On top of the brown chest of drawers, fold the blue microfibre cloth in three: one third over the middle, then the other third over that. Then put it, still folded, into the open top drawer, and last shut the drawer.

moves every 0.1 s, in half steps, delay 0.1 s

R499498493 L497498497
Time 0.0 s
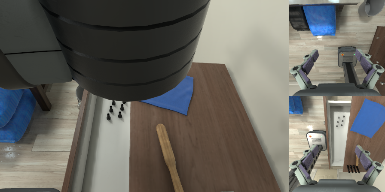C551 R479570359500600500600500503106e500513280 L313617409500600500600500503106e316562328

R502496496
R517492507504502499500e499508498
R542486524511506498500e502524499
R574480545520512496500e503550497
R612474558526518493500e501552504
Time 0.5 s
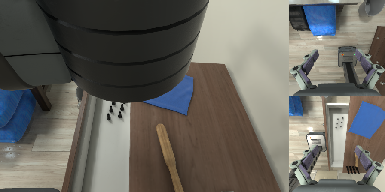C551 R481570361500600502600500503106e500514280 L313617409500600500600500503106e316562328

R645474565530522492500e498562510
R669482562529528491500e496578514
R684498549526532490500e488586526
R685522532519534491500e482590540
R673550516510534494500
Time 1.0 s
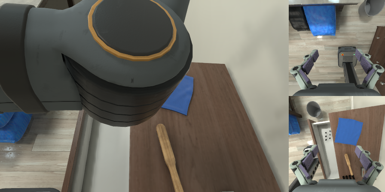C551 R513566374507598520599497485106e500526282 L313617409500600500600500503106e316562328

R647580501500530497500
R611604490490524501500
R571620483481518506500
R532624482477510507500
R501616486475504508500
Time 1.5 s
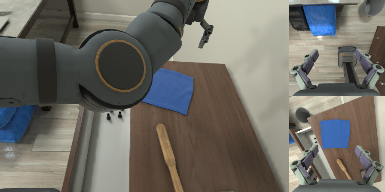C551 R539584373507598516595498468106e494542294 L313617409500600500600500503106e316563328

R479602489475498508500
R471580491478496508500
R472556492484496506500
R479532494490498504500
hold
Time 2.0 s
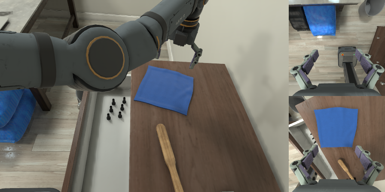C551 R536601372501600502595500468106e486547306 L313617409500600500600500503106e316563328

hold
hold
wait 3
R495494494
R493494492
hold
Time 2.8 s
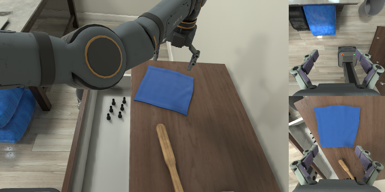C551 R535603372500600500595500469106e485548307 L313617409500600500600500503106e316562328

hold
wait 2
R496500495 L499502496
R496508495e495510507 L499510496e500508503
R496524495e495526507 L499526496e500524503
R496542495e495542507 L499544498e501538504
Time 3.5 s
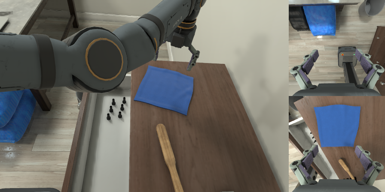C551 R534603371500600500595500469106e485549306 L313617409500600500600500503106e316563328

R497558497e494554508 L499560498e501548504
R497566497e494558508 L499566498e501552504
R497562497e495558507 L499562496e500554503
R497556497e495556507 L499556496e500552503
R496552495e497554505 L499552496e500552503
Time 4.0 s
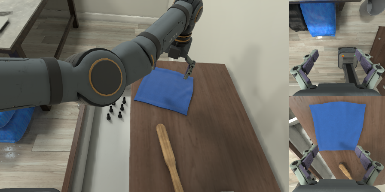C551 R534614371500600500595500469106e485559306 L313629409500600500600500503106e316572328

R496550495e497554505 L497550497e501550504
R497550497e497554505 L499552498e501550504
R497552497e497554505 L499554498e501552504
R499552496e497554505 L499556498e500552503
R499548496e497554505 L497550497e500552503
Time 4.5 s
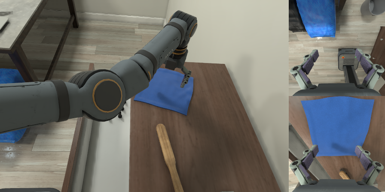C551 R534625371500600500595500469106e485570306 L313640409500600500600500503106e316584328

R499536496e498548504 L499538496e500548503
hold
hold
hold
hold
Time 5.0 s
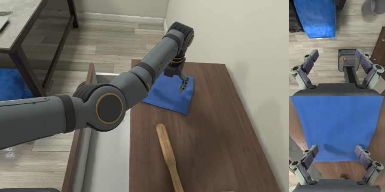C551 R535632371500600500595500469106e485578306 L313647409500600500600500503106e316593328

hold
hold
R495502497
R496506495
R496510495
R497512497
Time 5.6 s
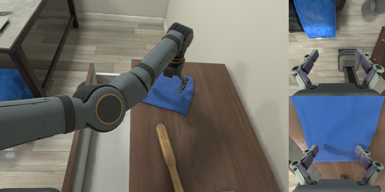C551 R534633371500600500595500469106e485578306 L313647409500600500600500503106e316592328

R497512497
R497512497
R497512497
R497512497
R497512497
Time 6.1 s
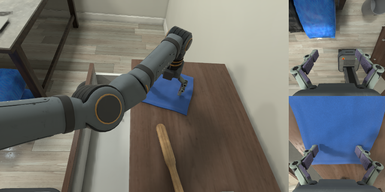C551 R534636371500600500595500469106e484579306 L313647409500600500600500503106e316592328

R497512497
R497512497
R496512495
R496512495
R496512495
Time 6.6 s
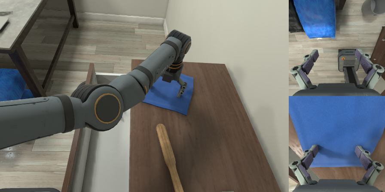C551 R534639371500600500595500469106e484579307 L313647409500600500600500503106e316592328

R497496497
R497496497
hold
hold
hold
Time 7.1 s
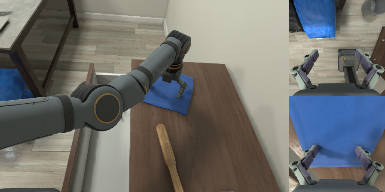C551 R534639371500600500595500469106e484579307 L313647409500600500600500503106e316592328

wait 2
R496500495500502500500
R496500493500506500500
R492500488500512500500
R491502484500518500500
R490502479500524500500
R489502475500530500500
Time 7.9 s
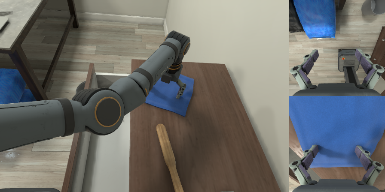C551 R534639370500600500593500463106e484580305 L313647409500600500600500503106e316592328

R489502472500534500500
R488502471500538500500
R488502471498538501500
R486502472498538501500
R488502474498536501500
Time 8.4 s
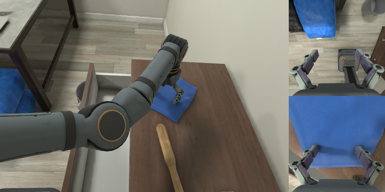C551 R532639366500600500581500442106e488582297 L313647409500600500600500503106e316592328

R490502477500532500500
R493502480500526500500
R494502484500518500500
R497502487498512501500
hold
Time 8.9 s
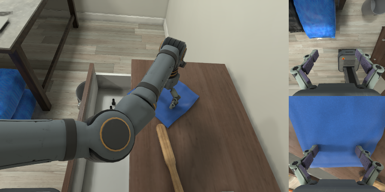C551 R530639363500600500569500428106e491581291 L313647409500600500600500503106e316592328

hold
hold
R496488501500500500484
R491476505500500500490
R480460523499500498490
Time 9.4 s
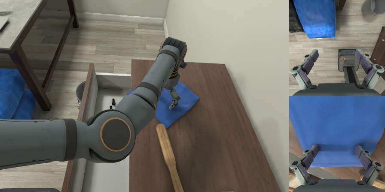C551 R530639362500600500568500426104e491581291 L313647409500600500600500503106e316592328

R469450540496500495490
R455454566495500494490
R444466581492500491460
R440478587492498491460
R442484583491498489460
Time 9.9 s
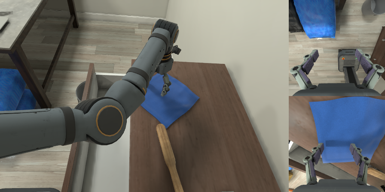C551 R525632371502600497568497426079e486583301 L313647409500600500600500503106e316592328

R453486565492498491464
R466488546
R480492523
hold
hold
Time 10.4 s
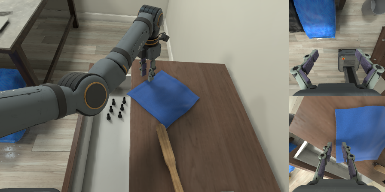C551 R516630385506599492568490427030e475582317 L313647409500600500600500503106e316593327

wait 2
R499502498502498499500
R499506498
R500510497
R500512497
R499512496
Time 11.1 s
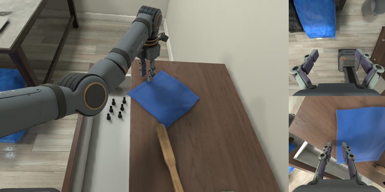C551 R516631385507599493569490428030e474582317 L313647409500600500600500503106e316593328

R497512497
R497512497
R497512497
R497512497
R497514497
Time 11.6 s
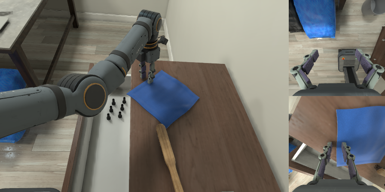C551 R517634385507599493569490428030e474583317 L313647409500600500600500503106e316593328

R497514497
R497496497
hold
hold
hold
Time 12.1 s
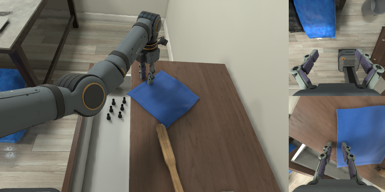C551 R516635385507600493569490428030e474583317 L313647409500600500600500503106e316592328

hold
hold
R496500495499500498500
R498504494499500498494
R499504493
R501504492500500500488
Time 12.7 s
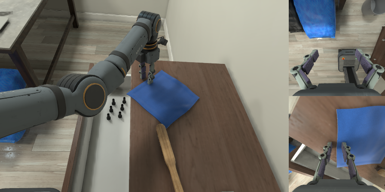C551 R517635385508599493569489428030e474583317 L313647409500600500600500503106e316593328

R502504487
R504504486498500501482
R505504485
R507502486499500498483
R505500490
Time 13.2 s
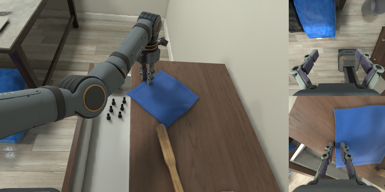C551 R517635384507599493569490428014e474583316 L313647409500600500600500503106e316593328

R505502490
hold
hold
hold
hold
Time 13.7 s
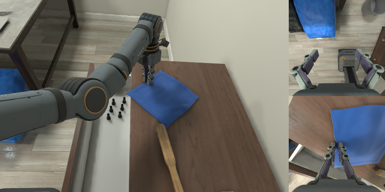C551 R518635383508599493569489428008e475584315 L313647409500600500600500503106e316592328

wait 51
R497498497
hold
hold
R500498497500500500495
R497496497
hold
R497498497
hold
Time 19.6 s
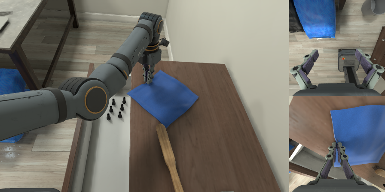C551 R518634383508599492569489428003e475583315 L313647409500600500600500503106e316592328

hold
R497500497500500500504
hold
R497500497500500500495
hold
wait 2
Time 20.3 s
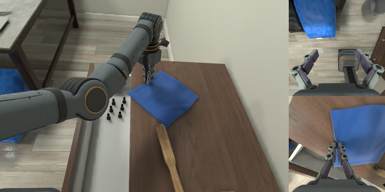C551 R518635383508599492569489428003e475584315 L313647409500600500600500503106e316592328

hold
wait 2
R503484495505500506500
R508468488511500512500
R517456480513500515500
R525452470514500517500
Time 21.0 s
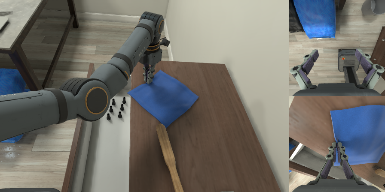C551 R518633383506600494569492428002e477583314 L313647409500600500600500503106e316592328

R532454464514500517500
R537460457516500515500
R543468452516500515500
R546474449516500515500
R549482447516500515500
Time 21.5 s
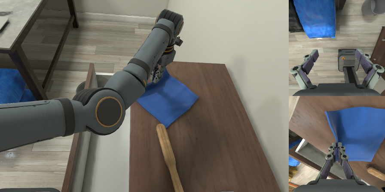C551 R525625376496600504569506428002e486579304 L313647409500600500600500503106e316592328

R549488447513500515500
R547498448515500514500
R544504450515500514500
R540514454515502514500
R534522463515502514500
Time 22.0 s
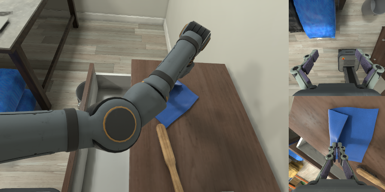C551 R534624367487598513568519429002e493573293 L313647409500600500600500503106e316592328

R525534470515500514500
R516542478515500514500
R507534486
hold
hold
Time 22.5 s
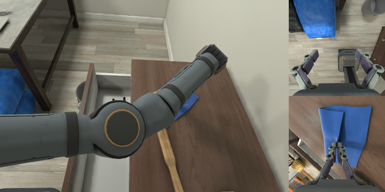C551 R540631361476594524565534432002e494572290 L313647409500600500600500503106e316592328

hold
hold
R499496496500500500516
hold
hold
hold
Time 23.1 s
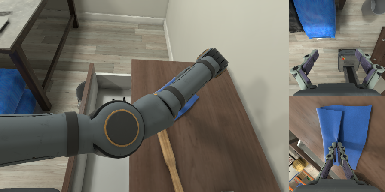C551 R540632360476594524565534432003e494572291 L313647409500600500600500503106e316592328

hold
hold
R498494494499500498500
R502488490495500494500
R511480482489500488512
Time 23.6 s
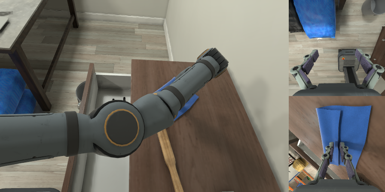C551 R540631360476594524565534432018e494572291 L313647409500600500600500503106e316592328

R523472469483500480500
R539474453479500476500
R554486434479500479500
R557496431483500483500
R549504441488500489500
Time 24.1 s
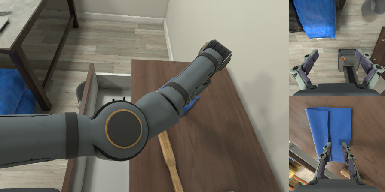C551 R547628353488599512568517429030e496570288 L313647409500600500600500503106e316592328

R531502460493500492500
R514500477496500495500
hold
hold
hold
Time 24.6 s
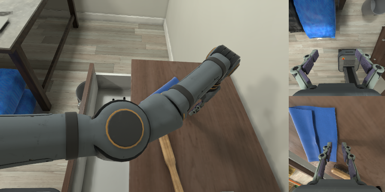C551 R553629347492599508569511428030e496568288 L313647409500600500600500503106e316592328

R496510495499500498500
R496520495
R495528497
R495526497
R495522497
R496518495
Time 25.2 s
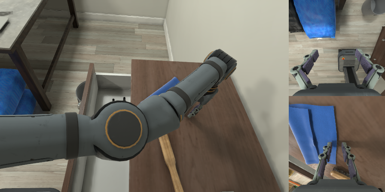C551 R553633347493599507569510428030e496570289 L313647409500600500600500503106e316592328

R496512495
R497504497499500498494
R494504500
R493504501500502500488
R491504502
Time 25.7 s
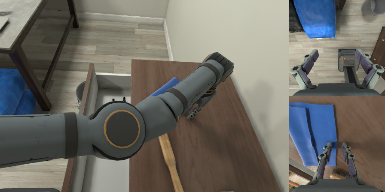C551 R553635346493600507569510428029e495571289 L313647409500600500600500503106e316592328

R491502502501500502491
R490502504
R491502502500500500493
R490502504500500500495
R490502504
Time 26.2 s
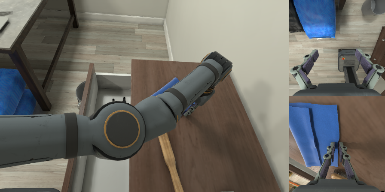C551 R552635348493599507569510428009e495572289 L313647409500600500600500503106e316592328

hold
hold
hold
R494502500500500500495
hold
hold
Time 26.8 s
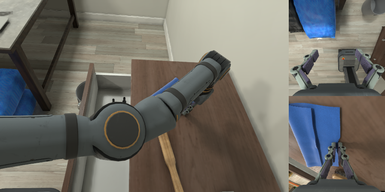C551 R551635348493600507569510428005e495572289 L313647409500600500600500503106e316592328

hold
hold
hold
hold
hold
R492484499496500495500
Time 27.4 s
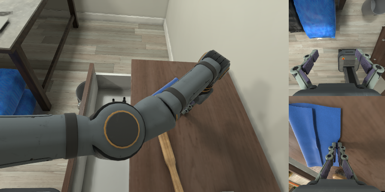C551 R551635349493599507569510428003e495572289 L313647409500600500600500503106e316592328

R488468505491502492500
R479454513488502489500
R472450522487502488500
R461454531485500486500
R454460538485500486500
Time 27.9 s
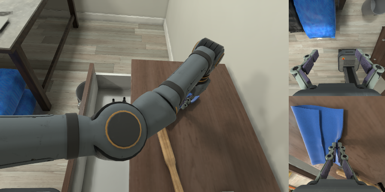C551 R548629351499600501568501427003e495571289 L313647409500600500600500503106e316592328

R447466546485500486500
R444472549487500485500
R440478553487500485500
R440484553486500483500
R443494553484500485500
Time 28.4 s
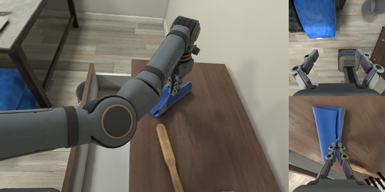C551 R540624360508599492568489428003e491576297 L313647409500600500600500503106e316592328

R447502549484500485500
R452512542484500485500
R459518536486500483500
R467528526487500485500
R476536518487500485500
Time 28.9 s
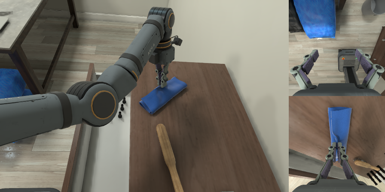C551 R529625371518596480566473430003e481581310 L313647409500600500600500503106e316593328

R484530509
hold
hold
hold
hold
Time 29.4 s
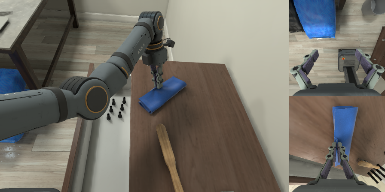C551 R527630373523594475564466431003e476583315 L313647409500600500600500503106e316593327

R497496497500500500515
hold
hold
hold
hold
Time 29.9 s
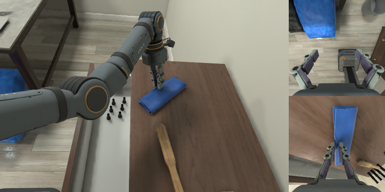C551 R527630373523594475564466431016e475583315 L313647409500600500600500503106e316593328

hold
R497494497501500502500
R496490498505500506500
R499482498513500512540
R502474493521498521540
R515476481528498526540
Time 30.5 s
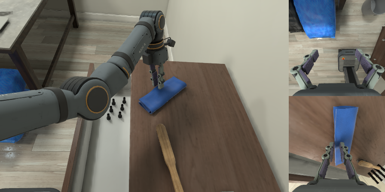C551 R527629374521595478565469431018e476583314 L313647409500600500600500503106e316593328

R531486462532498530540
R540496454528500529540
R537498457523500523540
R525498470516500515538
hold
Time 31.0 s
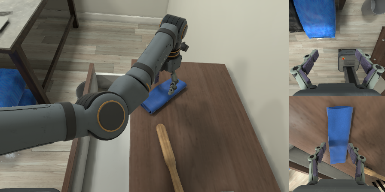C551 R532627368504600496569494428074e487579301 L313647409500600500600500503106e316592328

hold
hold
hold
hold
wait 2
R497508500
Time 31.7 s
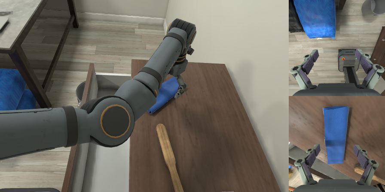C551 R534627366500600500569500428098e490578298 L313647409500600500600500503106e316592328

R497522503
R495540504
R495550504
R497548503500498500500
R497538500500500500482
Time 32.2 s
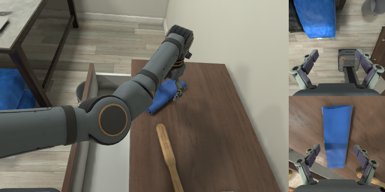C551 R534633367500600500569500428098e488579299 L313647409500600500600500503106e316592328

hold
R497502497500500500462
R496490495
R497484497500500500460
R499486496500500500467
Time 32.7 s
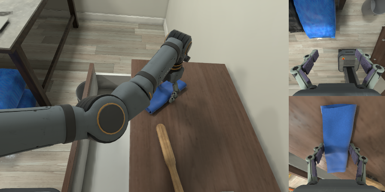C551 R534637368500600500569500428072e487580301 L313647409500600500600500503106e316592328

R500490494500500500490
R499492496500500500490
R497490497500500500490
R497490497500500500490
R497492497500500500490
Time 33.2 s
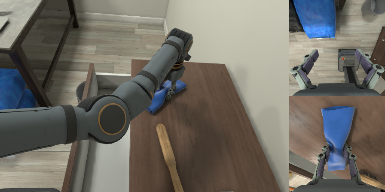C551 R534635367500600500569500428030e487580300 L313647409500600500600500503106e316592328

hold
R497498497500500500490
R497498497502500499490
R497496497502500499490
R497496497502500499490
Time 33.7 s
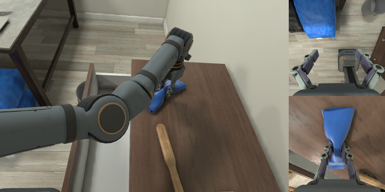C551 R534635368500600500569500428022e487580301 L313647409500600500600500503106e316592328

R497496497500500500490
R497498497500500500492
R497498497500500500493
R497498497500500500493
R497498497500500500493
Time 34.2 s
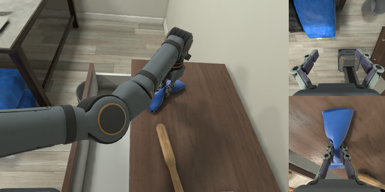C551 R534634368500600500570500428013e487580300 L313647409500600500600500503106e316592328

hold
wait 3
R497492497e497494505 L499490498e500488503
R497480497e497482505 L499480498e500476503
R497462497e497466505 L499462498e500460503
R499446496e498452504 L499448496e500448503
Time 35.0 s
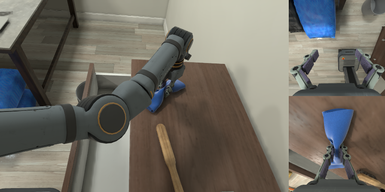C551 R534634368500600500570500428013e487579300 L313646409500600500600500503106e316592328

R499430496e500442503 L499432496e500440503
R498428494e498440504 L499430496e500438503
R497432497e498442504 L497434497e501438504
R497438497e497444505 L497440497e501440504
R497444497e495446507 L497446497e501440504
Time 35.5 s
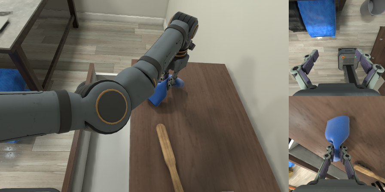C551 R534622367500600500570500428013e488568300 L313634409500600500600500503106e316581328

R497442497e497444505 L497442497e501440504
R496444495e497446505 L499444496e501438504
R496440495e497444505 L499442496e501438504
R496440495e497444505 L500442497e501438504
R497440497e497444505 L500442497e501438504
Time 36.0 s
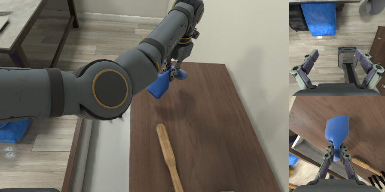C551 R534612368500600500570500428013e488557300 L313624409500600500600500503106e316570328

R497442497e495444507 L499442498e501438504
R497442497e495444507 L497444497e500438503
R497448497e495446507 L497450497e500438503
R497458497e494454508 L497460497e500444503
hold
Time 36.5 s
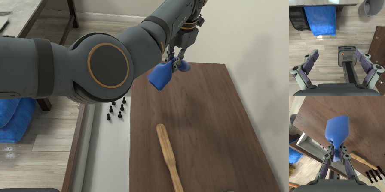C551 R534600368500600500570500428013e488546300 L313612409500600500600500503106e316559328

hold
hold
hold
hold
R484500490500494500500 L499496496
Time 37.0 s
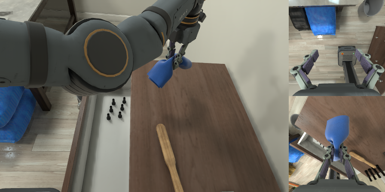C551 R534597368500600500570500428013e487543301 L313610409500600500600500503106e316555328

R467506484500488500500
R441518472497476500500
R417526463496464501500
R398534456494456502500
R387538453494452505494
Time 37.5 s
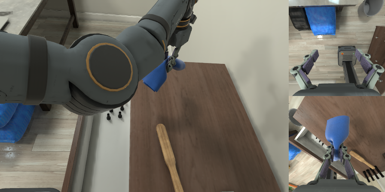C551 R527600365501600499577499436011e490544292 L313609409500600500600500503106e316555328

R383540451492450507494
R383540448492450507494
R384540450492448507500
R384540450493448504500
R386544449493448504500
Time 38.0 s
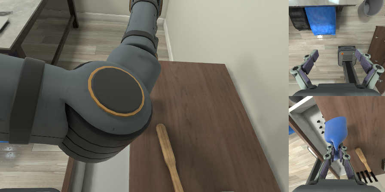C551 R507607358500600495592498461011e494543279 L313609409500600500600500503106e316555328

R389552446491450505500
R405570440488456505500
R424590434488466505500
R452608430486478502500
R475618432486486502500
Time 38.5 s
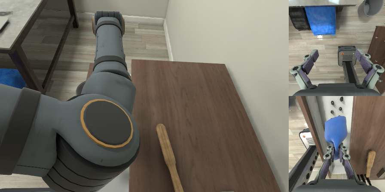C551 R485621347500599488600499495011e490551273 L313609409500600500600500503106e316555328

R493624434486494499500
R504624441489496499500
R509622450492498499500
R514616458494498500500
R515606466
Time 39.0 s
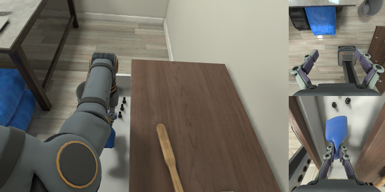C551 R482645335500598479600500500011e478566269 L313609409500600500600500503106e316555328

R515594466503498497500
R511576458506498498500
R508560448509500498500
R504550441513500499500
R502544442516500500500
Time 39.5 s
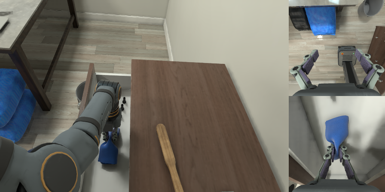C551 R485664327500598479600500501011e471572267 L313609409500600500600500503106e316555328

R501532459521498500500
R500522479527498500500
R498510494528498502500
R497504500524500500500
hold
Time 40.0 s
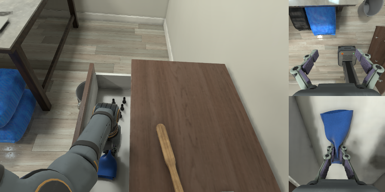C551 R485671320500600493600500501011e473569257 L313609409500600500600500503106e316555328

R500498500508500501500
hold
R499498498501498502500
hold
hold
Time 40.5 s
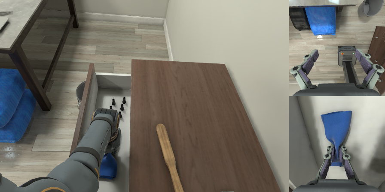C551 R485672320500600500600500500011e474567255 L313609409500600500600500503106e316555328

R499496498500498500500
R499498498500498500527
R500500500
R500502500500498500540
R500504500500498500538
R498504501502500499540
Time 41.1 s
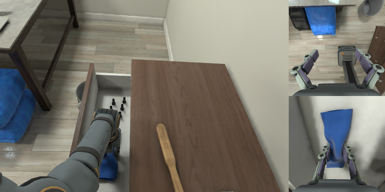C551 R485672320500600500600500501032e474567255 L313609409500600500600500503106e316555328

R498506501502500499535
R499506498
R499504498
R497494497
R493476498
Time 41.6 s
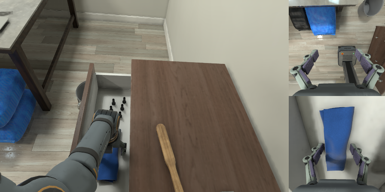C551 R485673321500600500600500502080e473568256 L313609409500600500600500503106e316555328

R487458498500500500460
R483442499500500500460
R482424500500500500460
R483406505500500500460
R483388507500500500460
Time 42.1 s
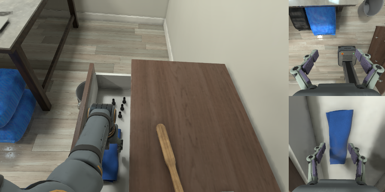C551 R483664321501600501600499501064e478563253 L313609409500600500600500503106e316555328

R481376511498500501460
R475384511498500501460
R470406511498500501471
R467428508
R471440507e537388585
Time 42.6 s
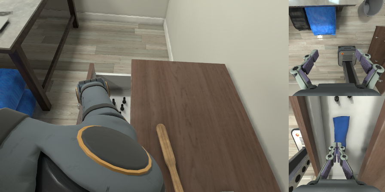C551 R480644323501600501600499501001e495539259 L313609409500600500600500503106e316555328

R473450505e526374615
R467464502e512446550
R456476501497500503500
R446484502
R446486502
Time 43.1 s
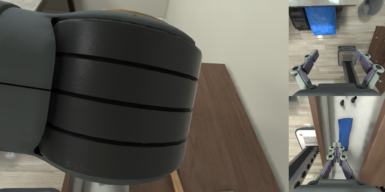C551 R473635325501600500600499501000e500523271 L313610410500600500600500503106e316555328

R446490502
R430492505
R404496509
R390512511
R389534510502500499500
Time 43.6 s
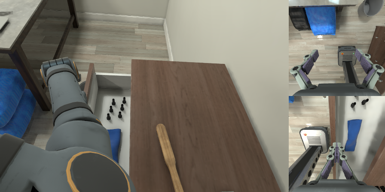C551 R459634327500600499600500502000e490547257 L313609409500600500600500503106e316555328

R417564506
R452588502
R483590499
R499574498
R503546497
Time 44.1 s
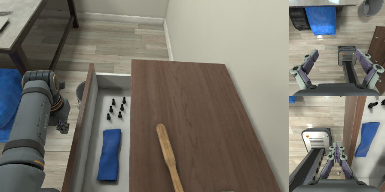C551 R447648329500600499600500502000e460575249 L313609409500600500600500503106e316555328

hold
hold
hold
hold
hold
hold
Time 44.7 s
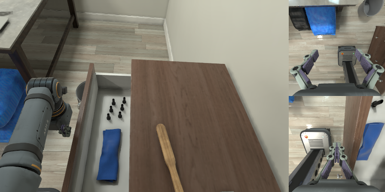C551 R447652328500600500600500502000e456577249 L313609409500600500600500503106e316555328

R502500499
R503500500
hold
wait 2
R511498498500500497500
R523498499500500494500
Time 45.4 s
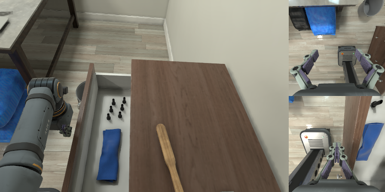C551 R447652329500600500600500502000e457577250 L313609409500600500600500503106e316555328

R534498499501500492500
R540498500501500489500
R544498499501500486500
R551500498500500482500
R567502500500500476500
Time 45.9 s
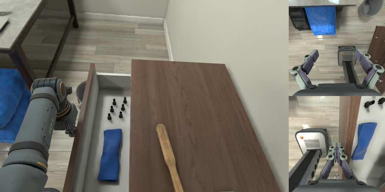C551 R452653329505600500600495502000e459576250 L313609409500600500600500503106e316555328

R579504500501500470500
R595506499502500463500 L505496496
R606510500501500459500
R613512499501500456500
R616514499500500455500
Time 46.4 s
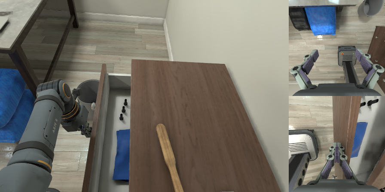C551 R468653329528596501596472501000e461575251 L313609409500600500600500503106e316555328

R615514498500500455500
R613514499500500455500
R605512498500502457500
R592512496500502463500
R574510496501502470500
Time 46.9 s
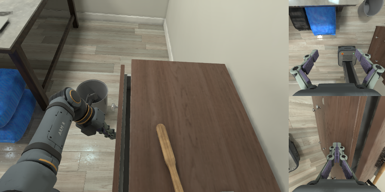C551 R488656329554584501584446501000e460576253 L313609409500600500600500503106e316555328

R556508497500500479500
R536504495
R523502496499500493500
R514502495
R512502495
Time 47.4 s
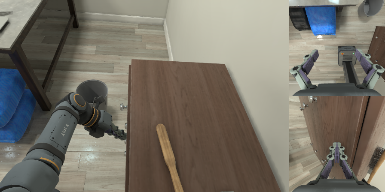C551 R496656329563578502578437501000e459577255 L313609409500600500600500503106e316555328

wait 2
R512502495
R517502495
R523502496
R526502496
R529502496
R527502495
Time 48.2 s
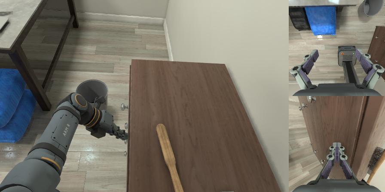C551 R497656329563577502577437501000e460577255 L313609409500600500600500503106e316555328

R526502496
R526502496
R526502496
R527502495
R527502495
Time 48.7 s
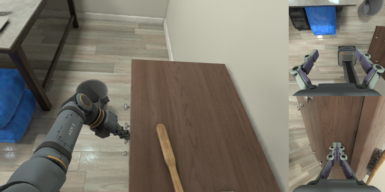C551 R500656330563577502577437501000e462576256 L313609409500600500600500503106e316555328

R524502495
R530502495
R533502495
R504502499500500500500
R505502496500500497500
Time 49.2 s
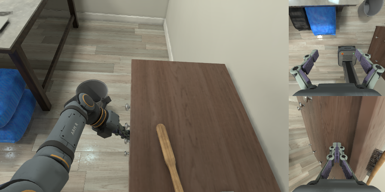C551 R501656330562578502578438501000e464575256 L312610409500600500600500503106e316555328

hold
L503496497
hold
R507502496499502498500 L497498497
hold
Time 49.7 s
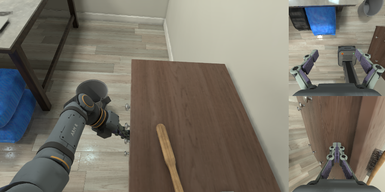C551 R501656330563578502578437501000e463575256 L313609409500600500600500503106e316555328

R499498493497502497500
R486492493497502497540
R462480493499502498540
R432464496500502506540
R419452496500502516540
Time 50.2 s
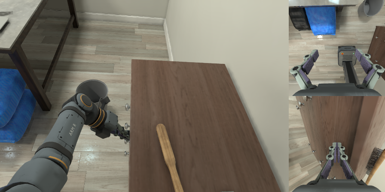C551 R501656329564577501577436502000e462576255 L313609409500600500600500503106e316555328

R422448496498502528540
R435450496498502537540
R446454496497500542540
R452458497497500542540
R458460497497500542534
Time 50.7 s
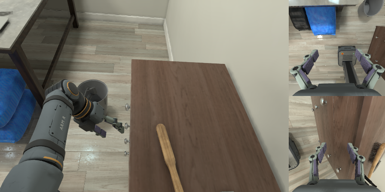C551 R487647329552585500585448501065e466572252 L313609409500600500600500503106e316555328

R463464498496502535500
R470472497497502527500
R479480497497502518500
hold
hold
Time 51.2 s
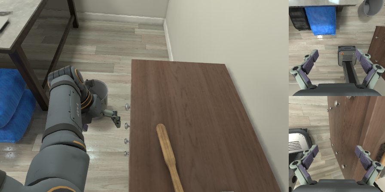C551 R479640329529596499596471501106e480561254 L313609409500600500600500503106e316555328

hold
hold
hold
hold
hold
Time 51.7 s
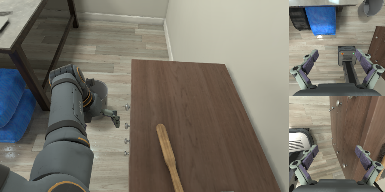C551 R478640329527596498596473501106e481560254 L313609409500600500600500503106e316555328

hold
hold
hold
hold
hold
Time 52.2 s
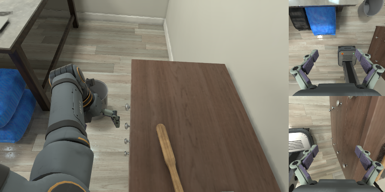C551 R478640329527596498596473501106e481560254 L313609409500600500600500503106e316555328

done
